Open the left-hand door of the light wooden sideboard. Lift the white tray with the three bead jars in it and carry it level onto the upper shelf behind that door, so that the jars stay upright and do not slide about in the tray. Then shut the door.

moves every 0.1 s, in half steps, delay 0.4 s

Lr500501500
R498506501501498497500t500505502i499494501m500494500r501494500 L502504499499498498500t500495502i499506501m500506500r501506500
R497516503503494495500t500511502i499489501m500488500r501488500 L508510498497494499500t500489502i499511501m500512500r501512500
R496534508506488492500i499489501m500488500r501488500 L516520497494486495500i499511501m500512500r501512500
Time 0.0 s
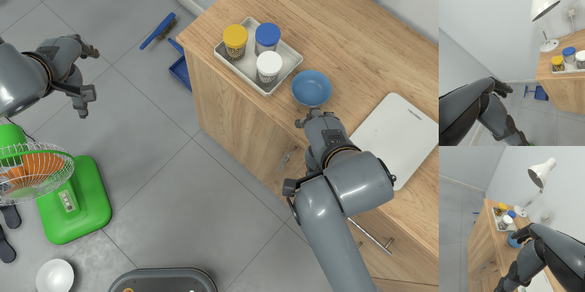C572 R538665302499600499497501600096t517487622i529606624m506607625r482607621e560658201 L434643329500600499504499400096t517513622i529394623m506393625r482393621e353611270

R495556510509482487500t500511500i499488500m500488500r501489500 L526532496493476492500t500489500i499512500m500512500r501512500
R491576511511478482500t500510500i499488500m500488500r501488500 L535546498491470490500t500490500i500505500m500505500r500505500
R488586514512474479500t500510500i499489500m500488500r501488500 L539552496491466490500t500497500i500504500m500505500r500505500
R488590514514472479500t500511500i499489500m500488500r501488500 L541552496490464488500t500499500i500499500m500501500r500503500
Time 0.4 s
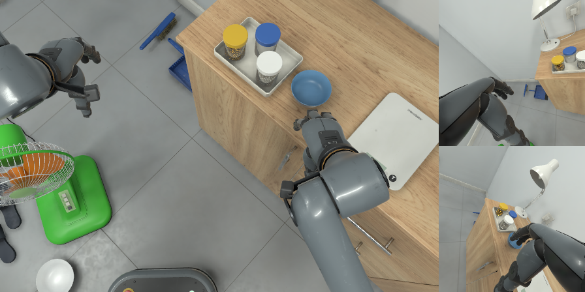C572 R538668303502600501494499600086t517495624i528597625m506599625r483598621e560658200 L435645329501600498507498400086t517505624i528403625m506401625r483402621e354611270

R489590512514472479500t500510500i499490500m500489500r501489500 L542552493490464488500t500493500i500505500m500503500
R491588511514472479500t500509500i500495500m500495500r500495500 L542552493490466488500t500499500i500502500
R490586509514472477500t500503500i500499500r500496500 L540554494488466489500t500495500i500504500m500503500
R488586510514472477500t500506499i500495499m500497499 L538556495488464487500t500485499i499509500m500507500
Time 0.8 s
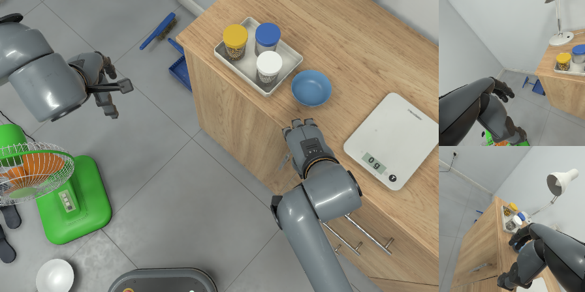C572 R536684306515598511475493597060t517507624i527583625m506584625r484584621e558663195 L443655328510599492530490405070t517496624i527410625m506410625r484410621e362614274

R489588512514472479500t500501500i500498500m500498500 L536556495490464486500t500501500i500499500m500501500
R493590511514472479500t500503500i500497500 L536554495490466488500t500504500i500497500m500499500
R494590508514472479500t501514498i499493499m500496500 L537554493490466488500
R496590508514472479500t500501500i500501500m500499500 L539552492490464488500
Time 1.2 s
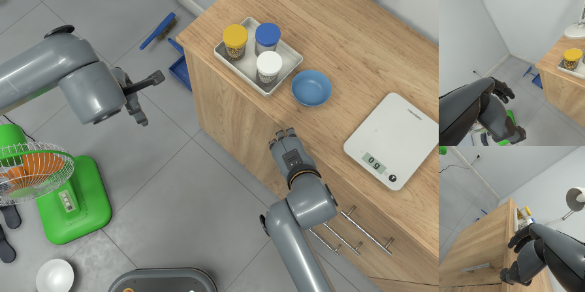C572 R535703309527593525454490588044t517516624i526577625m506577625r485576621e555667191 L453667326521597488552478418062t517492624i527414625m506413625r484412621e372620277

R500590506514472479500i500502500 L539552492490464488500
R504588505514472479500t499494501m500502500 L537552493490466488500
R506588505514472479500m500501500 L540554494490466486500
R511584503514472479500 L540554494488464487500
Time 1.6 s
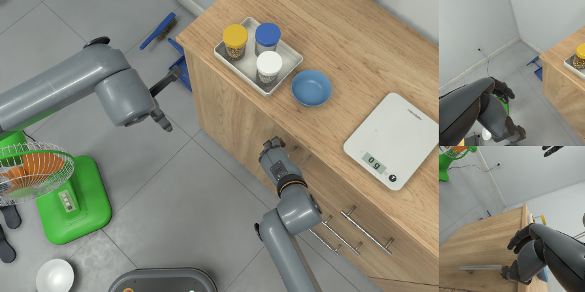C572 R533723312535584541435490575031t517524623i526570624m506573624r485575621e551672189 L462678325533593488570467437063t517493624i527413625m506413625r484412621e381627278

R515582502513474481500 L542554493488464489500
R519574509510480484500 L542554493490464488500
R524566522506488492500 L539554492490464488500
R521550527503496497500 L536550493490468488500
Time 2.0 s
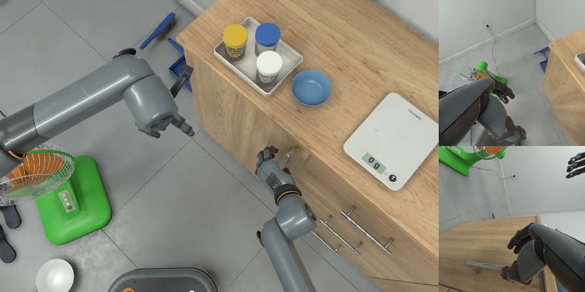C572 R534742314538573557419496559038t517520624i526574625m506574624r485575621e549676191 L471690324545589490580455460064t517493624i527413625m506413625r484412621e390634277

R515534522 L533546492490470488500
R509518514 L527536492493476492500
L519524494496484495500
L511512496499492496500
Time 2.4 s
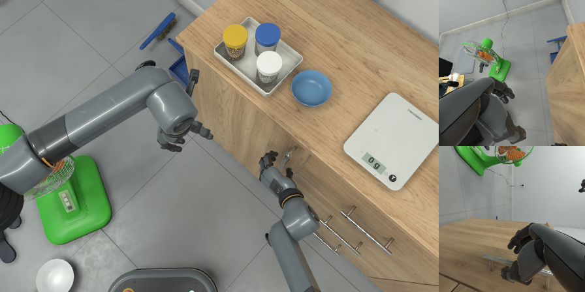C572 R539757318536565567412500548038t517519624i526574625m506574624r485575621e547679198 L480702322554584496583446487064t517493624i527413625m506413625r484412621e400641274

hold
hold
hold
R500500500t500502500r500499500
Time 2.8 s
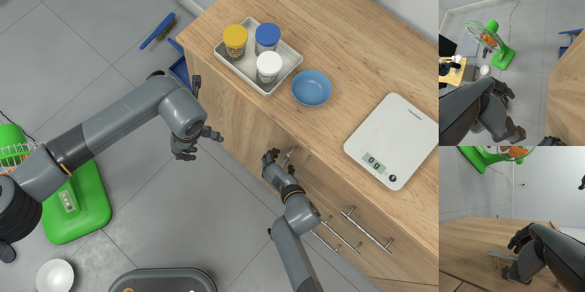C572 R540761320536565567412500548038t517519624i526574625m506574624r485575621e546681203 L486709321559581501581441503064t517493624i527413625m506413625r484412621e406645271

R501500502t500506500i500496500m500495500r500495500
R501500504
R504500505t500506500i500496500m500495500r500495500
R504500505t500505500i500496500m500495500r500494500
R504500505t500504500i500496500m500495500r500494500
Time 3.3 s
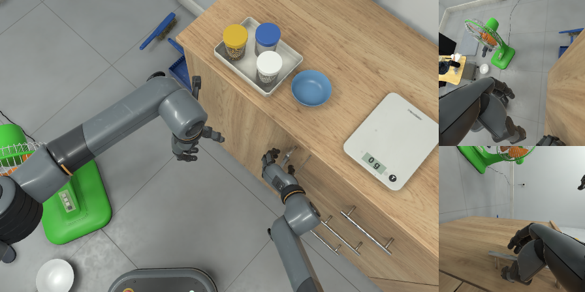C572 R540761320536565567412500548038t517520624i526574625m506574624r485575621e546681203 L486709321559581502581441503064t517493624i527413625m506413625r484412621e406646271

Rt500504500i500496500m500495500r500494500
Rt500505500i500496500m500495500r501494500
R500500500t500505500i500496500m500495500r501494500
Rt500505500i500496500m500495500r501494500
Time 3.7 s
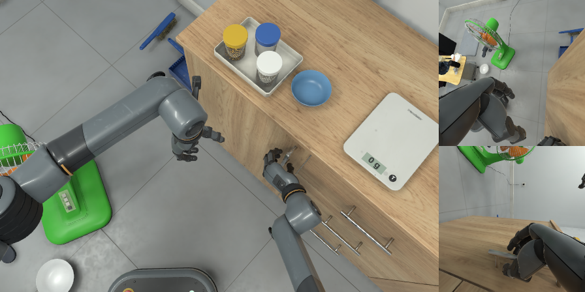C572 R541761321536565567412500548025t517527624i526569625m506568624r486568621e546681204 L486709321559581502581441503064t517493624i527413625m506413625r484412621e406646271

Rt500505500i500495500m500495500r501494500
Rt500505500i500495500m500495500r501494500
Rt500505500i500495500m500495500r500494500
Ri500495500m500495500
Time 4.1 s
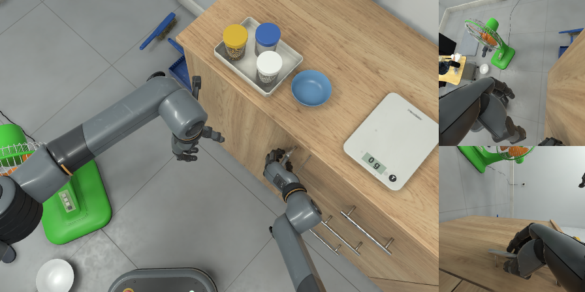C572 R541761322536565567412500548014t517532624i525564625m506562625r486561621e546680205 L486709321559581502581441503064t517493624i527413625m506413625r484412621e406646271

Rt500500499i500495500m500495500
Ri500495500
Rt501507498i500497499m500499499r500498500
Rt502515495i500495497m500498498
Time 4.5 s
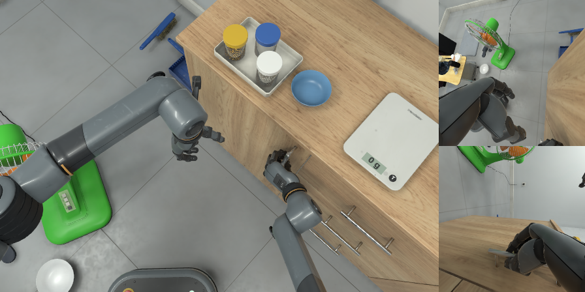C572 R541761322537565567412500548004t517537624i525559625m506556625r487553621e546680205 L486709321559581502581441503064t517493624i527413625m506413625r484412621e406646271

Rt502517495i500494497
Rt502516495i499493497m500498499
Rt502517494i499491497m500498499r500498499
Rt503520492i499489495m500497498
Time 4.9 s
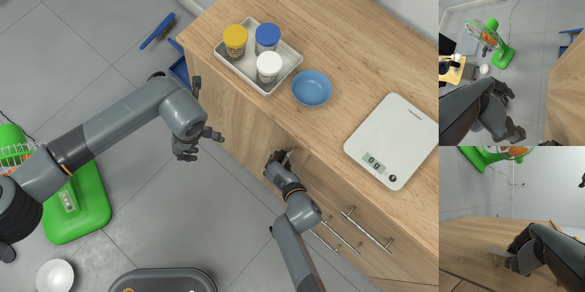C572 R541761322536565567412500548000t517537623i524555625m506551625r487551621e546680205 L486709321559581502581441503064t517493624i527413625m506413625r484412621e406646271

Rt503522491i499487495m500496498
R492498496t504524489i499486494m500495498
R484498490t505527487i499485493m500495497 L501500502
R471498480
R458498471500502500500r500497499
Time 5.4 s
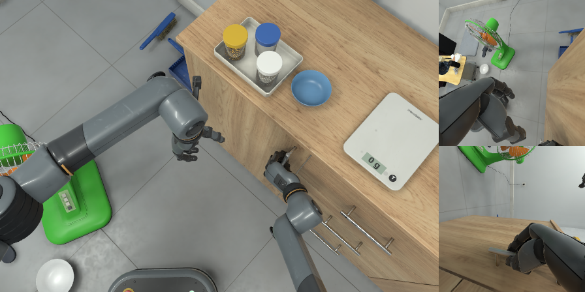C572 R542761322536565567412500548000t516541623i524555624m506550623r487551622e546680205 L486709321559581502581441503064t517493624i527413625m506413625r484412621e406646271

R440498460500504500500r500498499
R427498453i499485493
R420496450500504500500 L497498499
R416496451499506498500 L498498501
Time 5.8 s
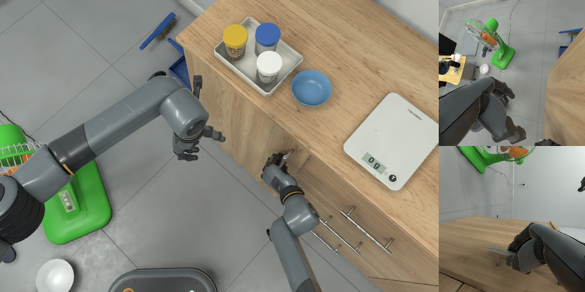C572 R539761319537565567412500548000t516542623i524555624m506549622r487550621e545681202 L486709322559581501581441503064t517493624i527413625m506413625r484412621e407645271

R415496455499506498500i499485493m500495498r500503502
R417496461500506500500 L500500500
R415496463 L499504498
R412496466500504500500t504523489i499486494r500497499 L499510498e501494502
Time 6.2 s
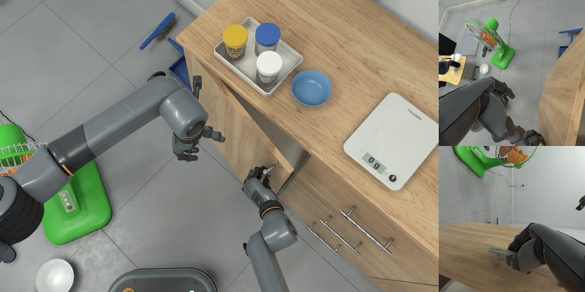C572 R524761309538565566414500550000t516543622i524554624m506550623r487546619e536688190 L486709321559581502581441503064t517493624i527413625m506413625r484412621e407645271

R411498471499506498500t504520491i499487495 L498522501e504494501
R415498476t503514494i499491496m500497498r500498499 L498532501500498500500e508500498
R417498482498504501500i499490496 L498544501e513506494
R422498484498504501500r500502501 L500552500500500500500e516508491
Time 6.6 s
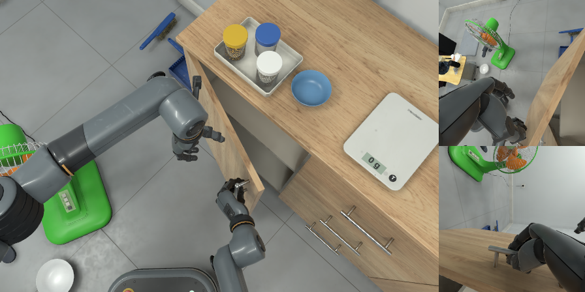C572 R506761300541565565415500553000t517545622i524554624m506550623r487548621e518694178 L486710321559581501581441503064t517493624i527413625m506413625r484412621e407646271

R431498488500504500500 L491558497500504500500e505512494
R445500490 L479558494500506500500
R462502493t503517493i499488495m500495498e466494498 L475550495500506500500
R479502494t503519491i499486494m500494498e487496500 L482540497
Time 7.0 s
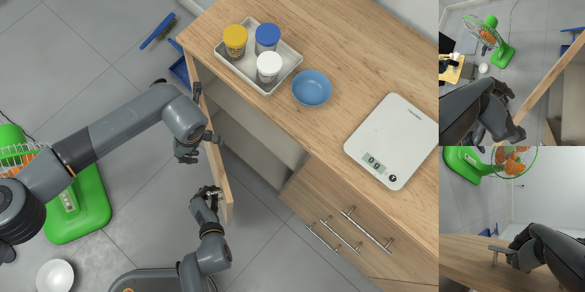C572 R487760296543565563418500557000t517545622i524554624m506551623r488546620e497697172 L486718322559581502581441504064t517493624i527413625m506413625r484412621e409645270

R492502496t504521490i499484493m500493497r500499499e496498499 L493530498
L499520498
L499510498
Rr500499500
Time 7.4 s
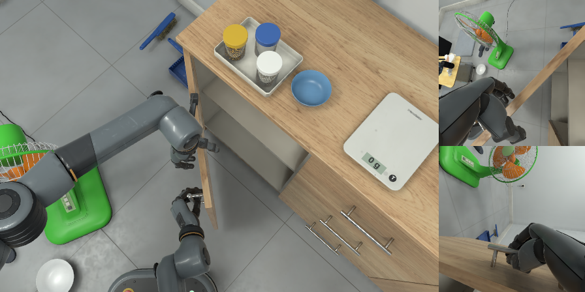C572 R477760294544565562418501558000t517546622i524554624m506551623r487547620e483696170 L482729321559581500581441501064t517493624i527413625m506413625r484412621e408649270

hold
L500498500
Ri499484492
Rr500501500
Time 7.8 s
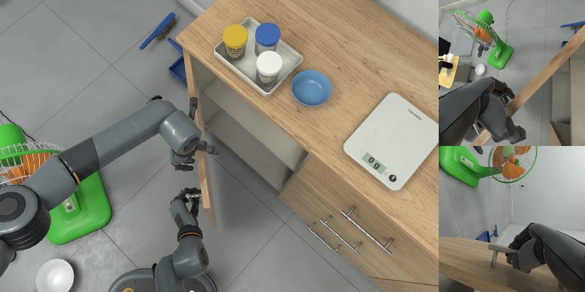C572 R476760294544565562418500558000t517546622i524554624m506551624r487546619e482696170 L482733320559581499581441501064t517493624i527413625m506413625r484412621e409651268

Re510500499
Re525502499
Rr500499500e538504501
Re544506501
Ri499484492e547506504
Rr500501500e552504507
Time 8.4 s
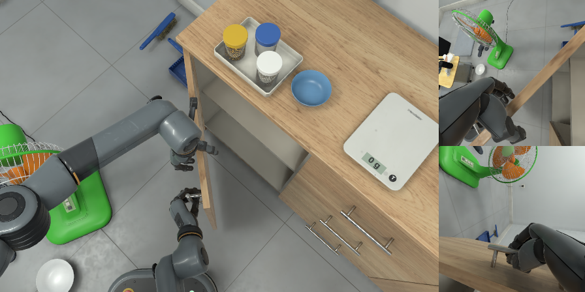C572 R476760294544565562418500558000t517546622i524554624m506551624r488546620e482696170 L481733321559581499581441501064t517493624i527413625m506413625r484412621e408651268

R501502496500500500500e557502509
Re563502514
Rt504520491r500499500e571500520
Re579496526
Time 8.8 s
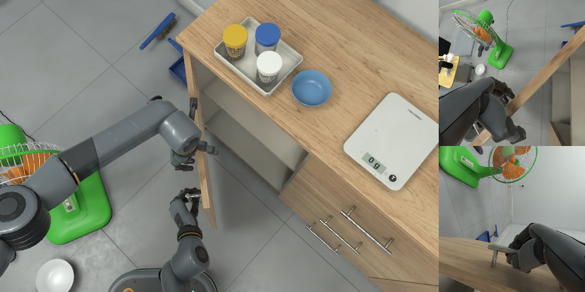C572 R476760294544565562418500558000t517546622i524554624m506551624r488545620e490697171 L482733320559581499581441501064t517493624i527413625m506413625r484412621e408651268

Rt504518492i499485493m500494497e584494535
Rt502508497i499493498m500497499r500501500e563494529
R503502495t500500499i500501500m500501500
R502502493t500499500r500502500
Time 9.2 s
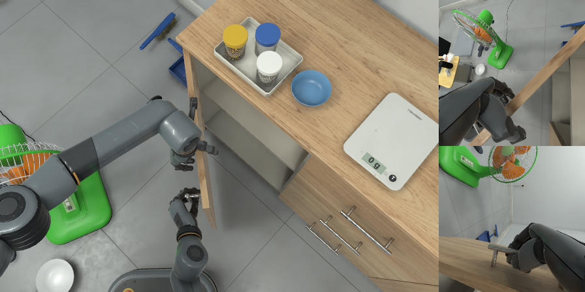C572 R476760294545565562419500558000t517546622i524554624m506551624r487546620e503697174 L482733320559581499581441501064t517493624i527413625m506413625r484412621e409651268

R500502494t500499500i500501500m500502500r500503500
R496502489t500498500i500501499m500502500r500503500
R491502478t500497500i500502499m500504500r500505500
R481502460499502503500t500488501i501508499m500507500r499513501
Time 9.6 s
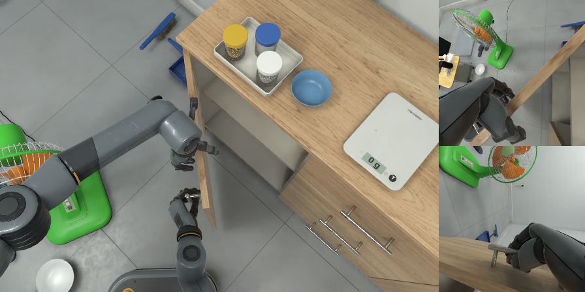C572 R476760294544565562419500558000t517545622i524555624m506551624r488546620e514697180 L482733320559581499581441501064t517493624i527413625m506413625r484412621e408651268

R470500438t500481501i501512498m500512500r498518501e494486460
R486492421499508504500t500482501i501511498m500509499r499514501e509472447
R512482402497514511500t500489500m500502495r499506500 Li500502500
R536466393499520517500t500496500m500488494r500499498 L500496494502502499500i500504500
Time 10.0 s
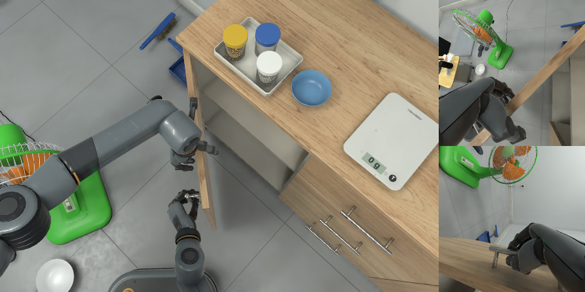C572 R474760292544565562419500558000t517542622i525563625m506554624r487549619e513696178 L482733321559581499581441501064t517493624i527413625m506413625r484412621e409651268

R564450403502526520500i500496501m500493497r501488497 L495492489502504499500
R571450447503530522500i499494501m500498500 L479498494500506500500
R571454480503530522500i499494501m500499501r500499500 L461506504500508500500t499497500
R568452502507530523500 L445506504500512500500t499496500
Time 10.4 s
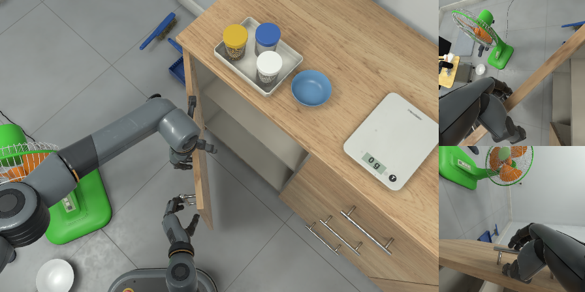C572 R472759280545568558423497564037t517524623i526577623m506578626r484583623e513692168 L481734322559581499581441501065t517493624i527412625m506412625r484412621e408651268

R565450515509530522500 L435502499500516500500
R558450532510530520500 L424500498500520500500t500495500
R549452550512530519500 L414498499498522501500
R534452571514530519500 L406500506498524501500
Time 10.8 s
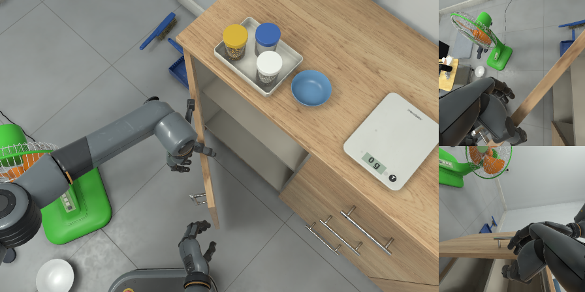C572 R487748265545575549440485578032t517523623i526572624m506571624r485571620e518679153 L478733319559581497581441497067t517497624i527413625m506413625r484412621e403651271

R523452587514530519500e475554549 L401504512497526499500
R516452598514530519500e473564569 L403504519499526498500t500499500
R509454604514530517500e467568581 L409504524500526500500
R503456606512528517500 L418502527498522501500
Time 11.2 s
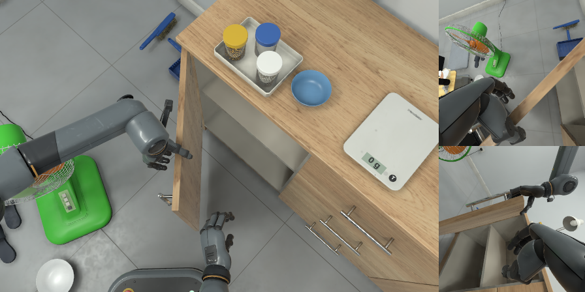C572 R499738272543578545462470588031t517523623i526571625m506571624r485571621e517678151 L462733319558581489580441486063t517493624i527413625m506413625r484412621e385650274

R499460605511526515500e465556603 L429500528498518501500t500501500
R495462606513526515500e483544614 L443498526500516500500
R493460605513526515500e500532623 L458498521500512500500t500502500
R492460603513526515500e501522625 L473498515500508500500
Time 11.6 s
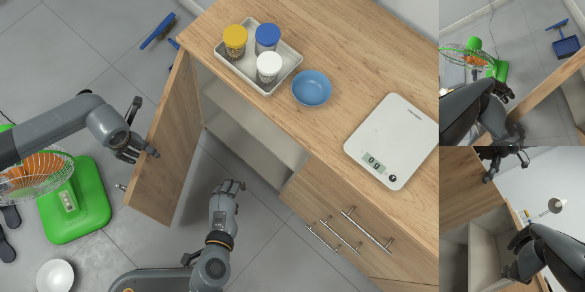C572 R503728292541580544488457590031t517523623i526571625m506571624r485571621e511691165 L441734323555581478575441471062t517492623i527413625m506413625r484412621e368648273

R492460603512526513500e497512626 L482498510500506500500
R490458604512524513500e488500625 L491498505
R490458604511524515500e488488625
R492458603511524515500e495476627 Li500499500
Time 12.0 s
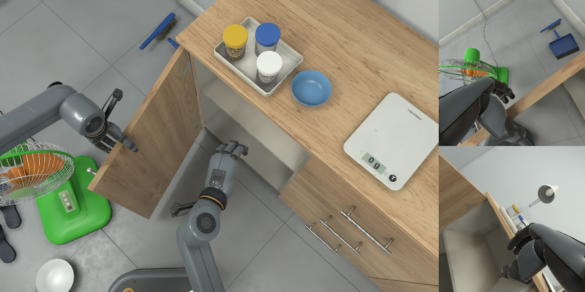C572 R502720315540581543511449585031t517523623i526571625m506571624r485571621e507701189 L428733328552580471571441462063t517493623i527413625m506413625r484412621e362648272

R494458602512526513500e487468621 Li500499500
R495462598512524513500e485458614
R494468590510520512500e483454600 Li500501500
R496476568507516508500e481462573
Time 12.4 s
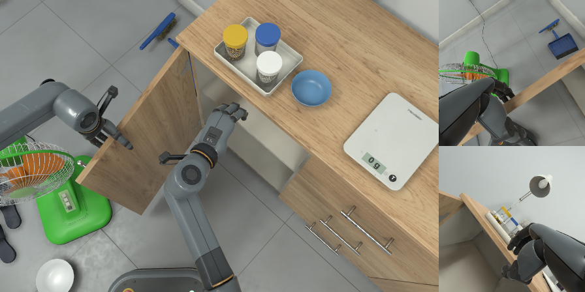C572 R500711338539582542533445576031t517523623i526571625m506571624r485571621e505701217 L425733329551580470570441460064t517494623i527413625m506412625r484412621e361647272

R497486543506510506500e488472548
R498492521e499484523
R500496506501500502500e502494508
hold
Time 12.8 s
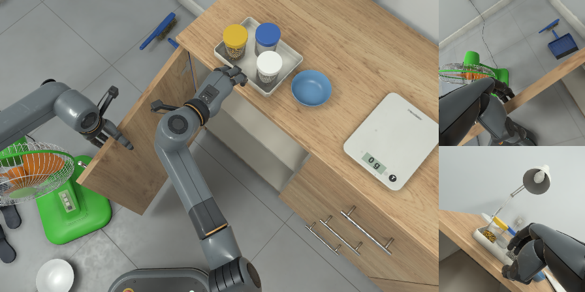C572 R499703360539582542551443564031t517523623i526571625m506571624r485571621e502693242 L425733329551580470570441460064t517494623i527412625m506412625r484412621e361647272

L500500500
Rr500499500
R505504503t500504500i500496500m500496500r500495500 L500490500
R511508507 L498476501
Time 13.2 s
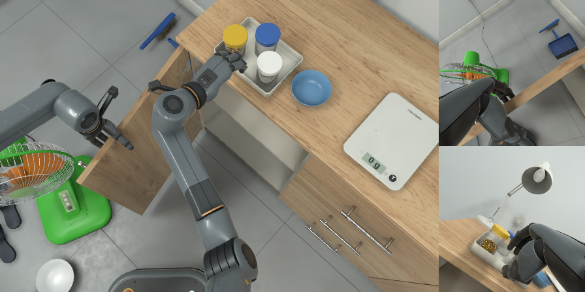C572 R499701366538582542556443560031t517523623i526571625m506571624r485571621e500689249 L425733329551580470570441460064t517494623i527413625m506412625r484412621e361647272

R520514517t500504500i500495500m500496500r500496500 L497452503
R527522527t500501500i500499500m500501500r500498500 L495428504
R527530525t501509498i500495499m500498500 L492420509498496494500
R520534517t500502500i500499500 L488424514497490484500
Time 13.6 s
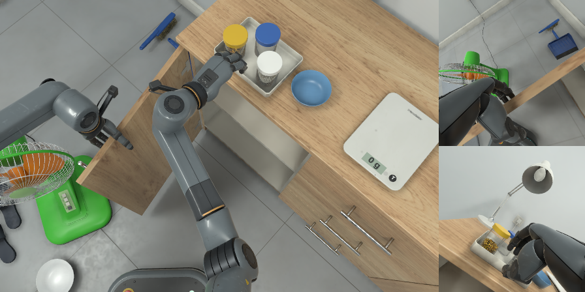C572 R499702366538582542556443560028t517524623i526569625m506569624r486568621e500689249 L425732329551580470570441460064t517494623i527413625m506412625r484412621e361647272

R509532510t500507499i500496499 L486438521495486476500
R501522504t499496501i500502500m500500501 L483450526494484473500
R500512500t500502500i500499500m500499500 L488470521495486478500
Rt500497501i500502501 L495488510
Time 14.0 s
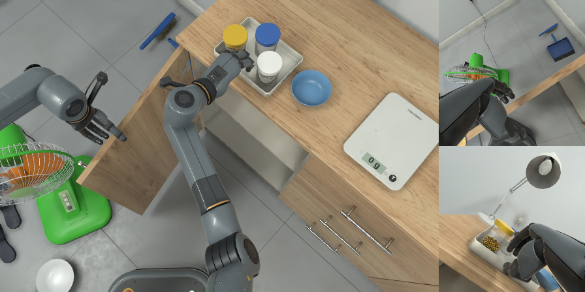C572 R505707371538582542556443560019t517530623i525564624m506567624r486565621e501687251 L424717331555579471569438462064t517494623i527413625m506413625r484412621e357641272

Rm500499500
R500500500
hold
Rt500499500
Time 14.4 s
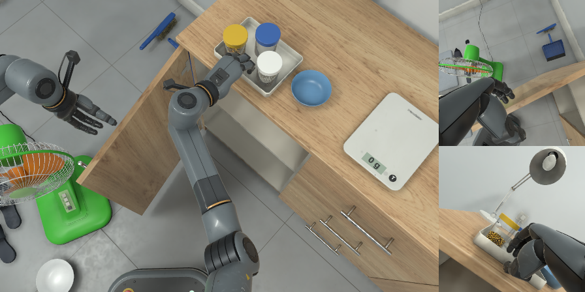C572 R505711372538582542556443560017t517531623i525564624m506565625r486565621e501686252 L422707335569568475561427471064t517494623i527413625m506413625r484412621e351640269

hold
hold
R500498500
hold
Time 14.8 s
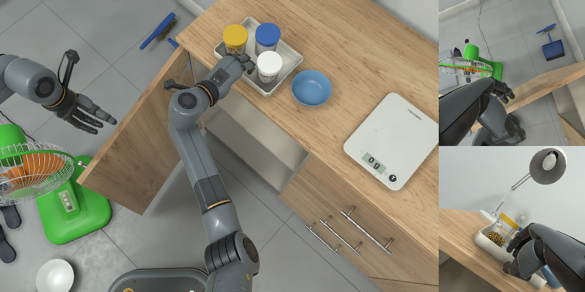C572 R505712372538582542556443560019t517529624i525565625m506565625r486565621e501686252 L422707335569568475561426471064t517494623i527413625m506413625r484412621e351640269

hold
R500502500t500501500i500499500m500499500r500499500 L493480513498492486500t500499500i500502500m500501500r500501500
R499502498t500505500i500495500m500495500r500496500 L487462525494482473500t500493500i499507500m500507500r501507500
R497502499m500495500r500495500 L482456529492480469500t500488500i499512500m500512500r501512500
Rt500505500i499494500m500495500r500495500 L482458529494480466500t500488500i499512500m500512500r501512500
R500502500t500505500i499494500m500495500r500495500 L482458531494478466500t500489500i499512500m500512500r501512500
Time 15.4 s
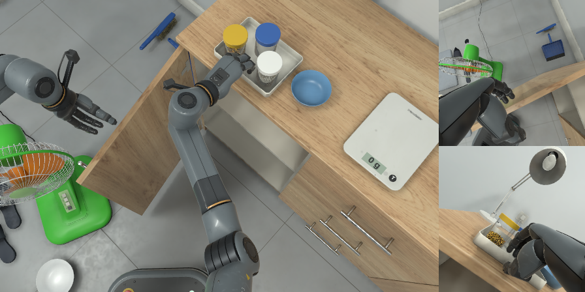C572 R505711372538582542556443560020t517529624i525565625m506565625r486565621e501686252 L422707336570567475561426472064t517494623i527413625m506413625r484412621e351640269

R500502500t500505500i499494500m500495500r500495500 L484458530494478468500t500491500i499512500m500512500r501512500
Rt500505500i499494500m500495500r500495500 L486458529494480468500t500491500i499512500m500512500r501512500
Rt500499500i500498500m500494500r500501500 L485456528494480466500t500491500i499511500m500512500r501512500
R499502498t501506498i500495498m500498499r500498499 L487456527494480466500t500490500i499506500m500506500r501506500
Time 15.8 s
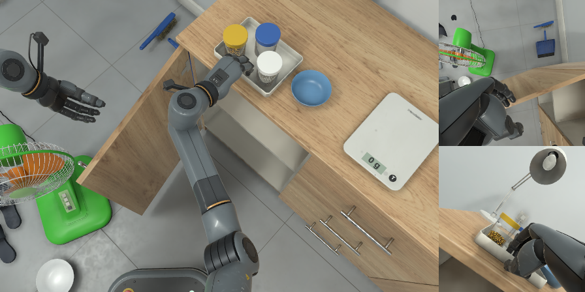C572 R505712372538582542556443560009t517534624i525559625m506559625r486560621e501686252 L419696342587547484544412484041t517483624i526426625m506425625r485424621e347642267

Rt502517493i499489495m500496497r500496499 L489458526494480468500t500495500i500501500m500501500r500505500
Rt503527488i499485493m500494495r500496498 L493462523493480471500t501494498i500506498m500503498
R500500500t504528488i499484493m500493496r500495498 L492466521494482475500t500499500i500502500m500502500
R502492499t504526488m500492496 L495474516497488482500t500497499i500502499m500501499
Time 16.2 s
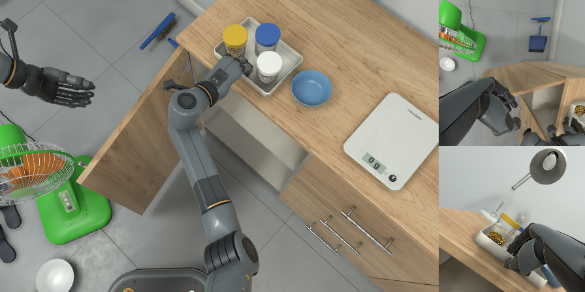C572 R505712372538582542556443560003t517535624i524556626m506555626r486558621e501686252 L416686349597523497523403494016t517472624i525440625m506439625r486439621e345646265

R502484499 L497486509498494488500t501488497i500505498m500503499
R497470499 Lt500500501i500499500m500501500
R492458496r500497499 L500498500t500498500i500500501
R492452494 Lt501492497i500505499m500503499
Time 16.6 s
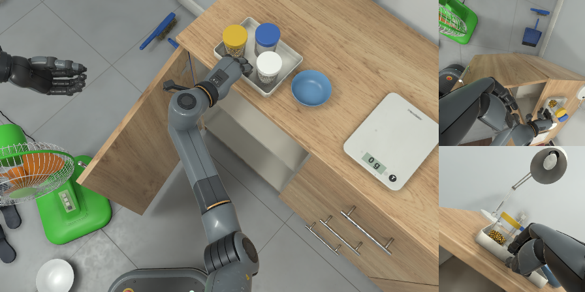C572 R505712372538583542556444561000t517539623i524554625m506555624r487557621e501686252 L414677355599503510503400500007t517466623i524444624m506442624r486442621e344649263

R494456494 L499498498500498500500t500502501i500498501m500500501
R496468495
R497480497 Lm500498501
hold
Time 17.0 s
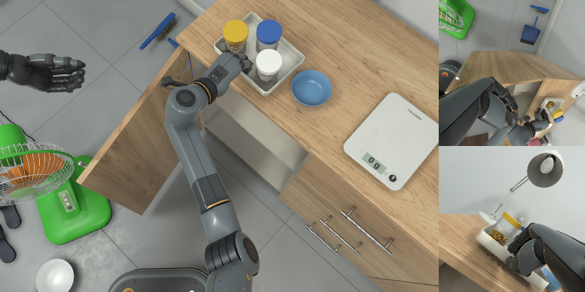C572 R504706371538583542556444560000t517539623i524555625m506554624r487556621e501686252 L414676356599500512500400501002t517462623i524444624m506443624r486442621e344650263

R499494498
R499496498501500497500
hold
hold
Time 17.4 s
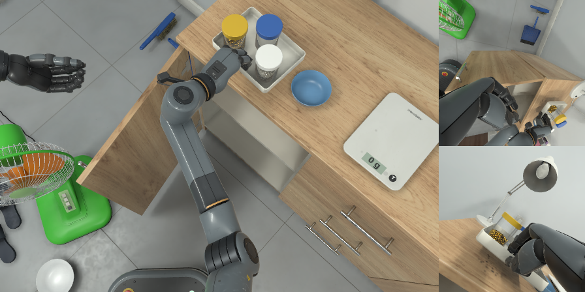C572 R503700371538583542556444560000t517539623i524555625m506554624r487556621e501686252 L414676356599500513500400501004t517464624i524442625m506443625r486442621e344650263

hold
hold
L501498497
hold
hold
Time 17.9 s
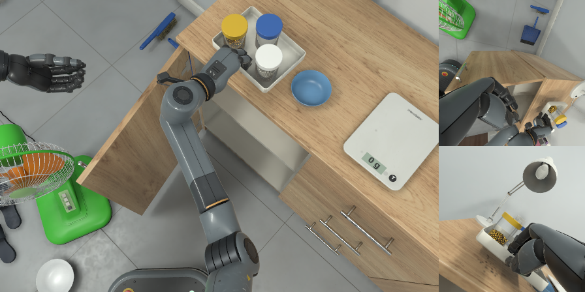C572 R503700371538582542556443560000t517539623i524555625m506554624r487556621e501686252 L414676356599500513500400501005t517464624i524442625m506443625r486442621e344650263

hold
R495494491
R488492483
R476488470
R465486454500498500500
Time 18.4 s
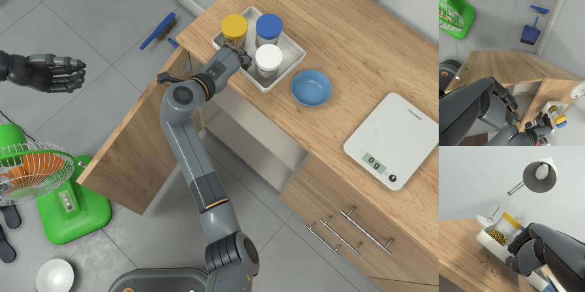C572 R503700371538582542556443560000t517539623i524555625m506554624r487556621e501686252 L414676356599500513500400501005t517464624i524442625m506443625r486442621e344650263

R457484436500496500500
R453488422e505528455
R451496415497498499500t503524489i499483492e516524455
R451506415497496499500e517522455
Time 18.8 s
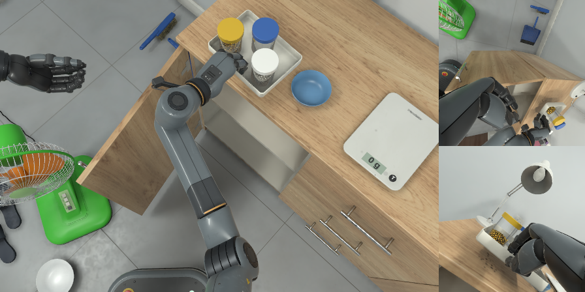C572 R500699366538582542556443560000t517539623i524555625m506554624r487556621e501688249 L414676356599500513500400501005t517464624i524442625m506443625r486442621e344650263

R453520414498496501500e509524447
R454532414498496501500e503524441
R461546420497496499500e504522440
R468560430497494499500e504520438
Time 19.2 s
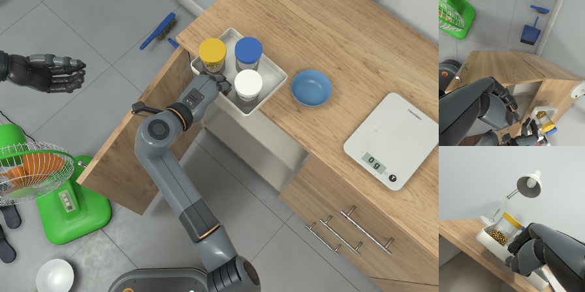C572 R489697349536583542555444563000t517539623i524555625m506554624r487556621e502694240 L414676356599500513500400501005t517464624i524442625m506443625r486442621e344650263

R479578446497494499500e503516436
R490588459500492500500
R499594471500490500500
R506592479500490500500
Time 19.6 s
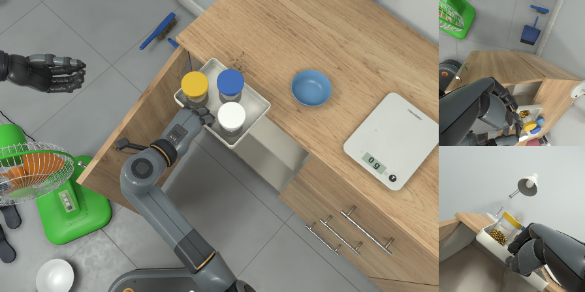C572 R480706332534584542552445565000t517539623i524555625m506554624r487556621e503699227 L414676356599500513500400501005t517464624i524442625m506443625r486442621e344650263

R509578487500492500500
R508562491501494497500
R507540496502496499500
R505524496
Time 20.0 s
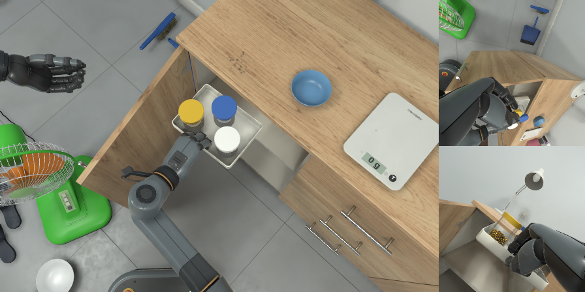C572 R478725324531584544548446569000t517539623i524555625m506554624r487556621e506701216 L414676356599500513500400501005t517464624i524442625m506443625r486442621e344650263

R502508499500498500500
hold
R500498500
hold
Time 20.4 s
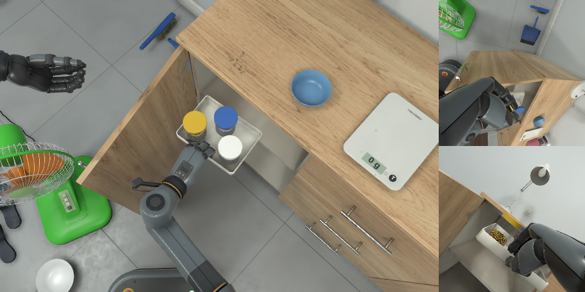C572 R480738322529584545546446571000t517539623i524555625m506554624r487556621e509701212 L414676356599500513500400501005t517464624i524442625m506443625r486442621e344650263

hold
hold
hold
R501496497
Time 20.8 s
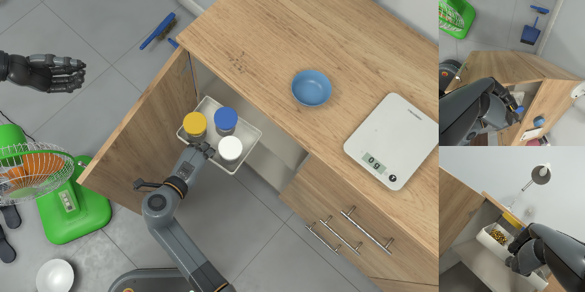C572 R480739322529584545545446571000t517539623i524555625m506554624r487556621e509701212 L414676356599500513500400501005t517464624i524442625m506443625r486442621e344650262

hold
hold
hold
R500500500t503523490r500496498 L500502500
R500508500e503508503 L499508498e502512499
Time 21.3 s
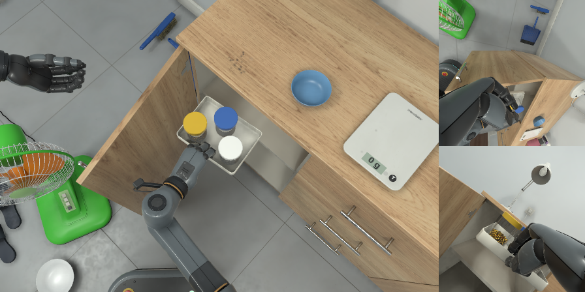C572 R480738322529584545545446571000t517539623i524555625m506554624r487556621e509701212 L414676356599500513500400501005t517464624i524442625m506443625r486442621e344650262

R499518498e503520503 L499518498e500522500
R499526498e503530501 L500528500e500530500
R498534501e500536500 L500536500e501536502
R500542500e500540500 L500544500e502542499
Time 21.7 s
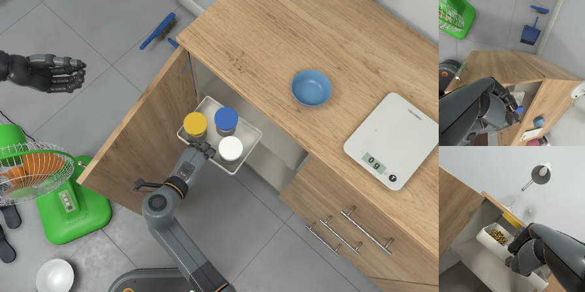C572 R480739322529584545545446571000t517539623i524555625m506554624r487556620e509701212 L414676356599500513500400501005t517464624i524442625m506443625r486442621e344650263

R499548498e500542500 L499550498e502546499
R499546498e500542500 L499546498e502544499
R500540500e500542500 L500542500e500542500
R500536500e500542500 L500538500e501540502
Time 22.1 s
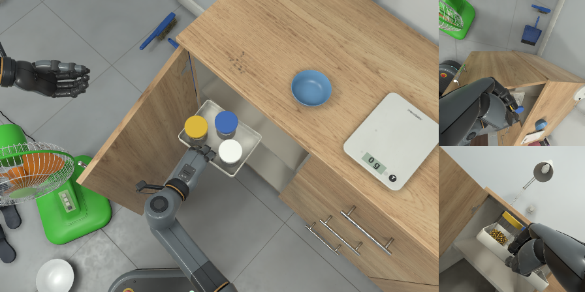C572 R480746322529584545545446571000t517539623i524555625m506554624r487555620e510707212 L414683356599500513500400501005t517464624i524442625m506443625r486442621e344656263

R499538498e500542500 L499540498e500542500
R499540498e500540500 L499540498e500542500
R500538500e501540502 L499540498e500540500
R500536500e501540502 L500540500e501540502
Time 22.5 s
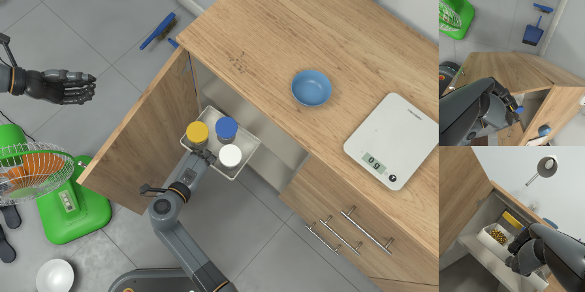C572 R480756322529584545545446571000t517539623i524555625m506554624r487555620e509716212 L414694356599500513500400501005t517464624i524442625m506443625r486442621e344666262

R499536498e500540500 L500538500e501540502
R499536498e500540500 L500536500e500538500
R500536500e500540500 L499538498e500540500
R500540500e500540500 L499542498e500540500
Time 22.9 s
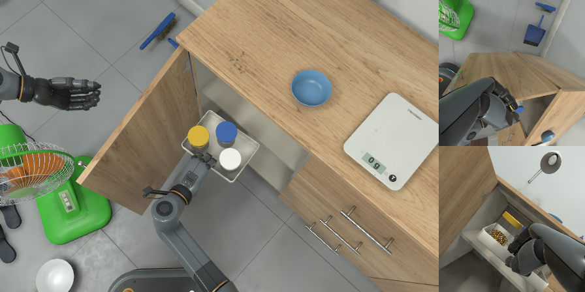C572 R480765322529584545545446571000t517539623i524555625m506554624r487555620e509725213 L414703356599500513500400501005t517464624i524442625m506443625r486442621e344675262

R500538500e500540500 L500540500e500538500
R499536498e500540500 L500536500e501540502
R499536498e500540500 L500536500e500540500
R499536498e500540500 L499538498e500540500
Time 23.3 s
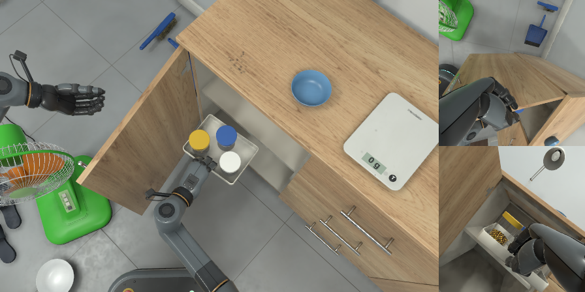C572 R480774322529584545545446571000t517539623i524555625m506554624r487555620e509734212 L414711356599500513500400501005t517464624i524442625m506443625r486442621e344684262

R500536500e501540502 L499540498e500540500
R500538500e501540502 L500542500e500540500
R500538500e500540500 L500540500e501540502
R500538500e500540500 L500538500e500540500
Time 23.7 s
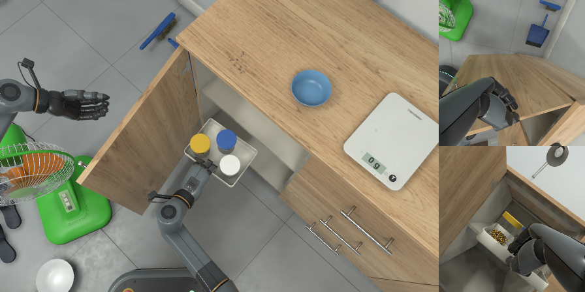C572 R480783322529584545545446571000t517539623i524555625m506554624r487555620e509743212 L414720356599500513500400501005t517464624i524442625m506443625r486442621e344693262

R499534498e500540500 L499534498e500538500
R499526498e502540499 L499526498e498534501
R500514500e502528499 L500516500e498524501
R500506500
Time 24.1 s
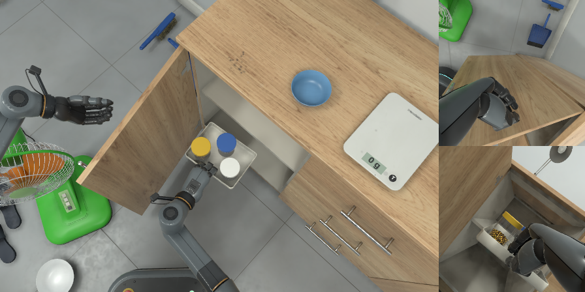C572 R480792322529584545545446571000t517539623i524555625m506554624r487555620e509752213 L414729356599500513500400501005t517464624i524442625m506443625r486442621e344701262

hold
hold
hold
R506498505 L499502498
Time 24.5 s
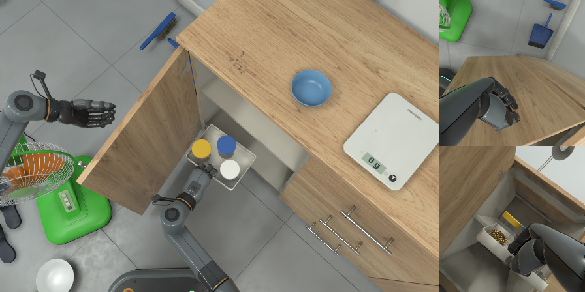C572 R480797322529584545545446571000t517539623i524555625m506554624r487555620e510760212 L414734356599500513500400501005t517464624i524442625m506443625r486442621e344709262

R512498513
R524496524
R535494537501502497500
R547494550
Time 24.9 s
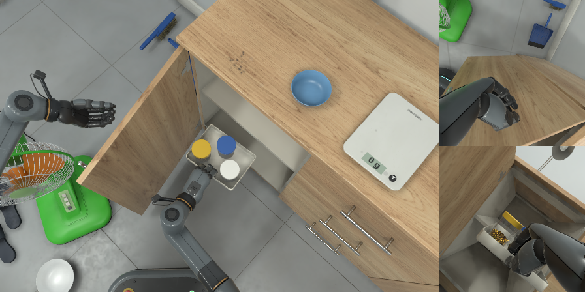C572 R480797322529584545545446571000t517539623i524555625m506554624r487555620e510760212 L414734356599500513500400501005t517464624i524442625m506443625r486442621e344709263

R555496556499502498500
R561498563 L500500500
R560498565499502498500
R560498565
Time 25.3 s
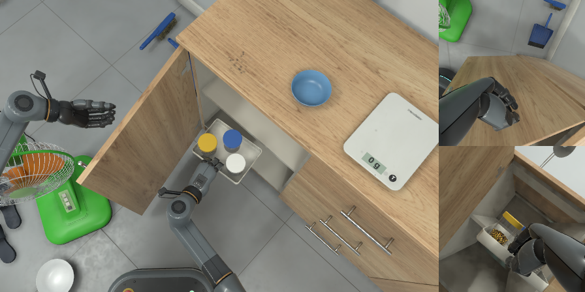C572 R486796329530584545545446571000t517539623i524555625m506554624r487555620e511759215 L414734356599500513500400501005t517464624i524442625m506443625r486442621e344709262

R562498565501502497500
R566502563
R564504564502502499500
R562506558
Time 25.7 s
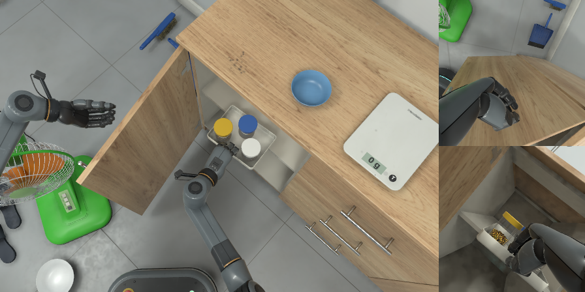C572 R500797343531585543546447571000t517539623i524555625m506554624r487555620e513756224 L414734356599500513500400501005t517464624i524442625m506443625r486442621e344709262

R555510550502502499500
R540516536
R524518524
R512518511
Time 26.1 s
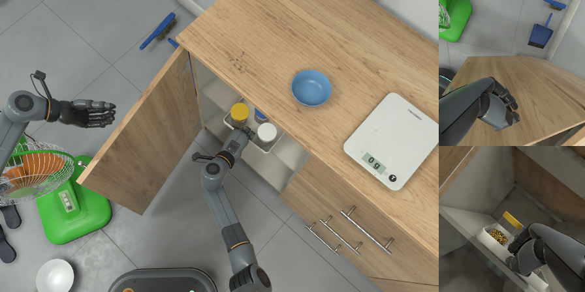C572 R514798357532584543547446570000t517539623i524555625m506554624r487555620e514752235 L414734356599500513500400501005t517464624i524442625m506443625r486442621e344709262

R503514501
R499508498
hold
hold
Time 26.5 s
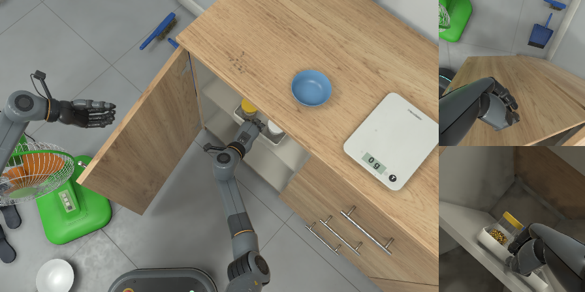C572 R522802364532584543548446570000t517539623i524555625m506554624r487555620e513748243 L414734356599500513500400501005t517464624i524442625m506443625r486442621e344709262

hold
hold
R499502498
R497504499
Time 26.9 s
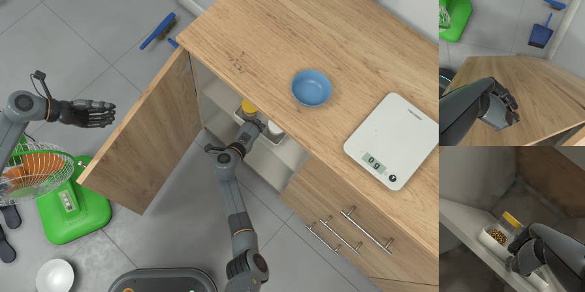C572 R522804364532584543548446570000t517539623i524555625m506554624r487555620e512747244 L414734356599500513500400501005t517464624i524442625m506443625r486442621e344709262

R500498500
hold
hold
hold
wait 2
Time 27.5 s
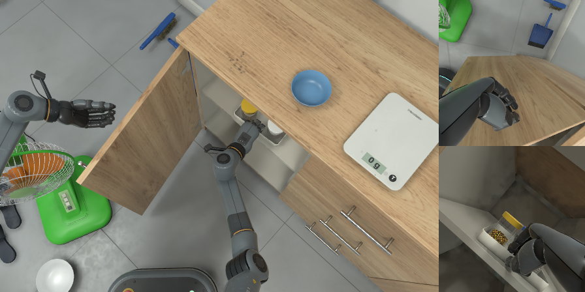C572 R522804364532584543547446570000t517540623i524555625m506554624r487555620e512747244 L414734356599500513500400501005t517464624i524442625m506443625r486442621e344709262

R499496498t503519492i499485493r500498499
R497496499500502500500t501508498i500494498m500497499r500499500
Rt500499500i500501500m500501500r500501500
R498494501t500499500i500501500m500501500
R499494498t500499500i500501500m500502500r500502500
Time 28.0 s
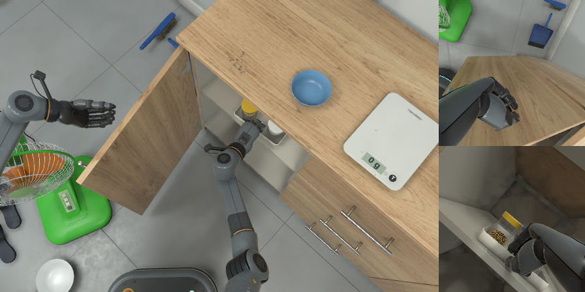C572 R522804364532584543548446570000t517539623i524555625m506554624r487555620e512747244 L414734356599500513500400501005t517464624i524442625m506443625r486442621e344709262

R499492498t500499500i500502500m500502500r500502500
R499486496t500497499i500505499m500505499r500504500
R498478494t500492500i501509500m500507500r499506500
R489470485t500493500i501506500
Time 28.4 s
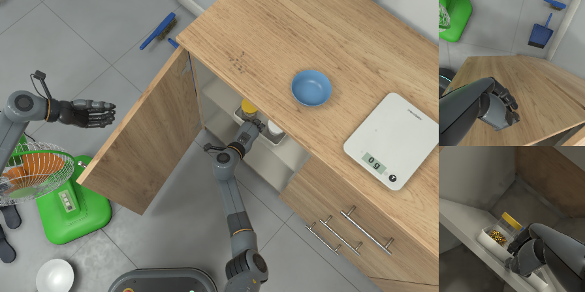C572 R522803364532584543548446569003t517536623i524557625m506556625r487557620e512747244 L414734356599500513500400501005t517464624i524442625m506443625r486442621e344709262

R479468473r500504500
R471472453500498500500m500502500
R469478432500496500500 L502500499
R484480413500492500500 L507502496
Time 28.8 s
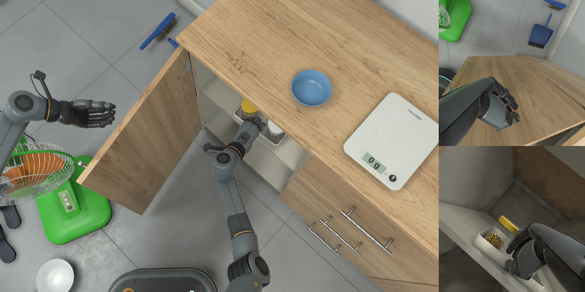C572 R521799363533584543548446569014t517532623i525563625m506562624r486562621e513748243 L414734356599500513500400501005t517464624i524442625m506443625r486442621e344709262

R501478401498486501500 L516504491
R510478396498484501500e563496393 L530508482500502500500
R512478396498482501500 L544510474
R512482396498482501500 L551508468500496500500
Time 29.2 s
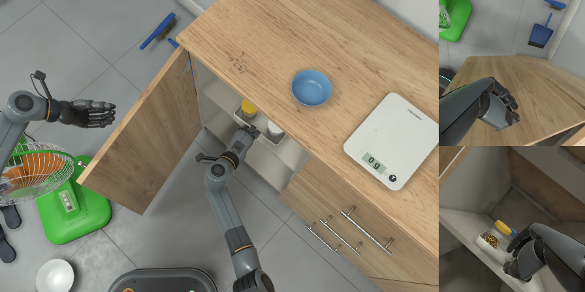C572 R515793351531584544546446570019t517529623i525565625m506564625r486564621e516752232 L414734356599500513500400501005t517464624i524442625m506443625r486442621e344709262

R512482396499484503500 L553502463500490500500
R512480398499484503500e550454399 L560500458500488500500
R515478399498482501500e552440402 L575500452500488500500
R517480399498482501500e543432401 L579500457500486500500r500499500
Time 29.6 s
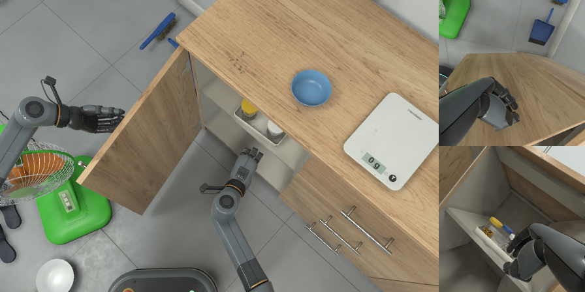C572 R517788329525585546538448576019t517529623i525565625m506565625r486564621e529752209 L422736351599500512500400501005t517464624i524442625m506443625r486442621e344710262

R514480397499482503500e532426400 L579500463500486500500
R513480400499482503500e522418403 L578498469500486500500
R514480402499484503500e511416407 L580500475500484500500
R512482410498484501500e496422413 L584500480500484500500
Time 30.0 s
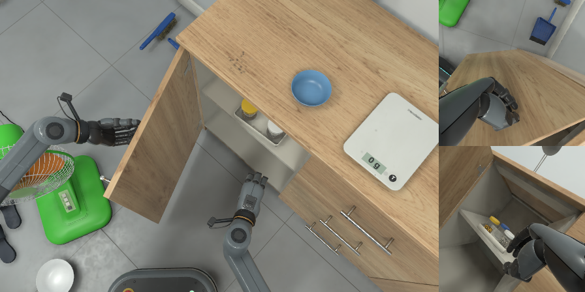C572 R519784307518586548528449581019t517529623i525565625m506565625r486564621e539743186 L436737343598500521500400501005t517464624i524442625m506443625r487443621e340712258

R512486423498486501500e480434422 L583502485498486501500
R510490445499490503500e476456443 L584500493498486501500
R506494465e480474462 L585500499500486500500
R504498484500498500500 L587498504500486500500
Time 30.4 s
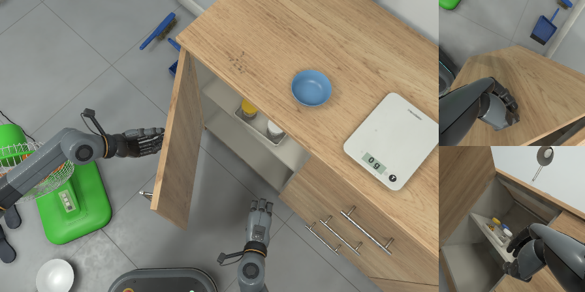C572 R522779285511586549518450584019t517529623i525565625m506565625r486564621e544726165 L453737337594499533499400500005t517464624i524442625m506443625r486442621e342710261

R501500496 L585498511498484501500
L581498517499484503500
L575498521501486502500
L570498524500486500500
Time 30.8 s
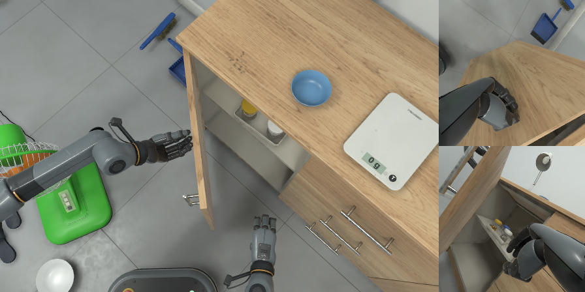C572 R523776275507587549513450586019t517529623i525565625m506565625r486564621e540715152 L472737336591499542499400500005t517464624i524442625m506443625r486442621e353705269

L565500528498486501500
L559500530498488501500
L551500530500488500500
L544500528500486500500
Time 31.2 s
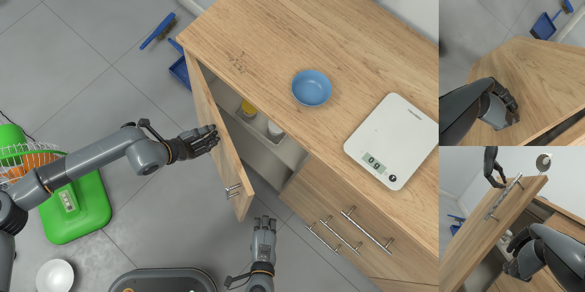C572 R523777275507587549513450586019t517529623i525565625m506565625r486564621e539715151 L489736340586499552499400500005t517464624i524442625m506443624r486442621e371700275

L540500527500484500500
L533500525500484500500
L528502523499486503500
L524502518498486501500
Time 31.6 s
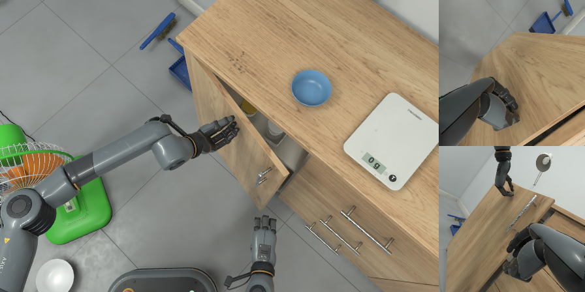C572 R523777275507587549513450586019t517529623i525565625m506565625r486564621e540715151 L502736347581499559499400500005t517464624i524442625m506443624r486442621e388699276

L521500514500486500500
L517498514500490500500
L512498511500492500500
L501496502
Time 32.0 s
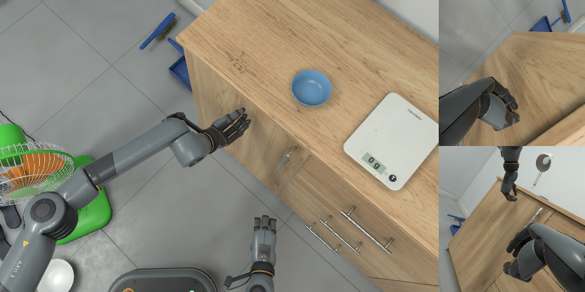C572 R523777275507587549513450586019t517529623i525565625m506565625r486564621e540715151 L509736352574500568499400501005t517464624i524442625m506443624r486442621e402697274

L490494488
L475490472e450472522
L460482458
L446476448
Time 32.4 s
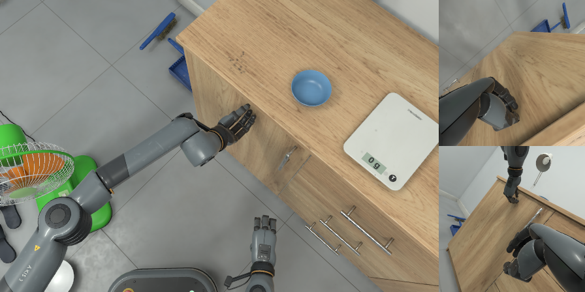C572 R523776275507587549513450586019t517529623i525565625m506565625r486564621e540715151 L512736354569500573499400500005t517464624i524442625m506443624r486442621e410696271

L442474442
L448474447
L456478453
L470486465
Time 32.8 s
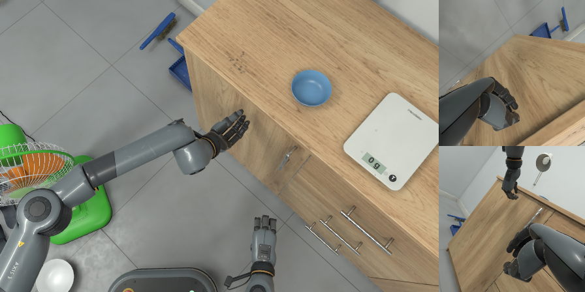C572 R523777275507587549513450586019t517529623i525565625m506565625r486564621e540715151 L506733348568499573499400500005t517464624i524442625m506443624r486442621e401690275

L481492481
L491496492
hold
hold
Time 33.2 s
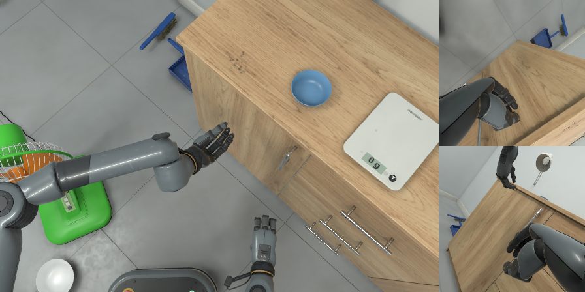C572 R523777275507587549513450586019t517529623i525565625m506565625r486564621e540715151 L495728337568499573499400500005t517464624i524442625m506443624r486442621e385683278

hold
hold
hold
hold
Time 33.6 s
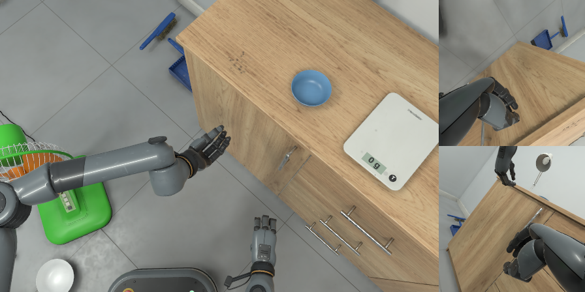C572 R523777275507587549513450586019t517529623i525565625m506565625r486564621e540715151 L493728335569500573499400500005t517464624i524442625m506443624r486442621e382682278

hold
hold
hold
hold
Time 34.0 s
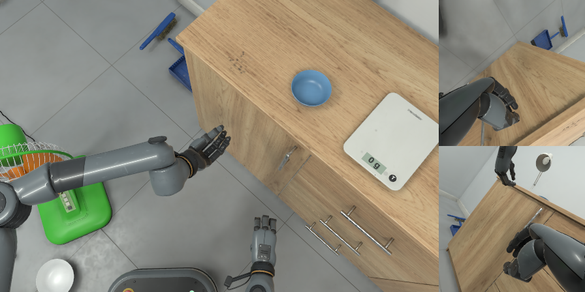C572 R523777275507587549513450586019t517529623i525565625m506565625r486564621e540715151 L493728335569500573499400500005t517464624i524442625m506443624r486442621e382682278

hold
hold
hold
hold
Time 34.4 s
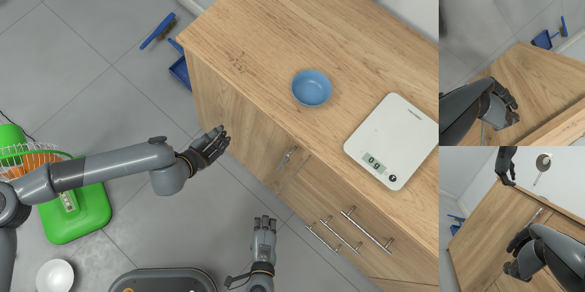C572 R523777275507587549513450586019t517529623i525565625m506565625r486564621e540715151 L493728335569500573499400500005t517464624i524442625m506443624r486442621e382682278

done
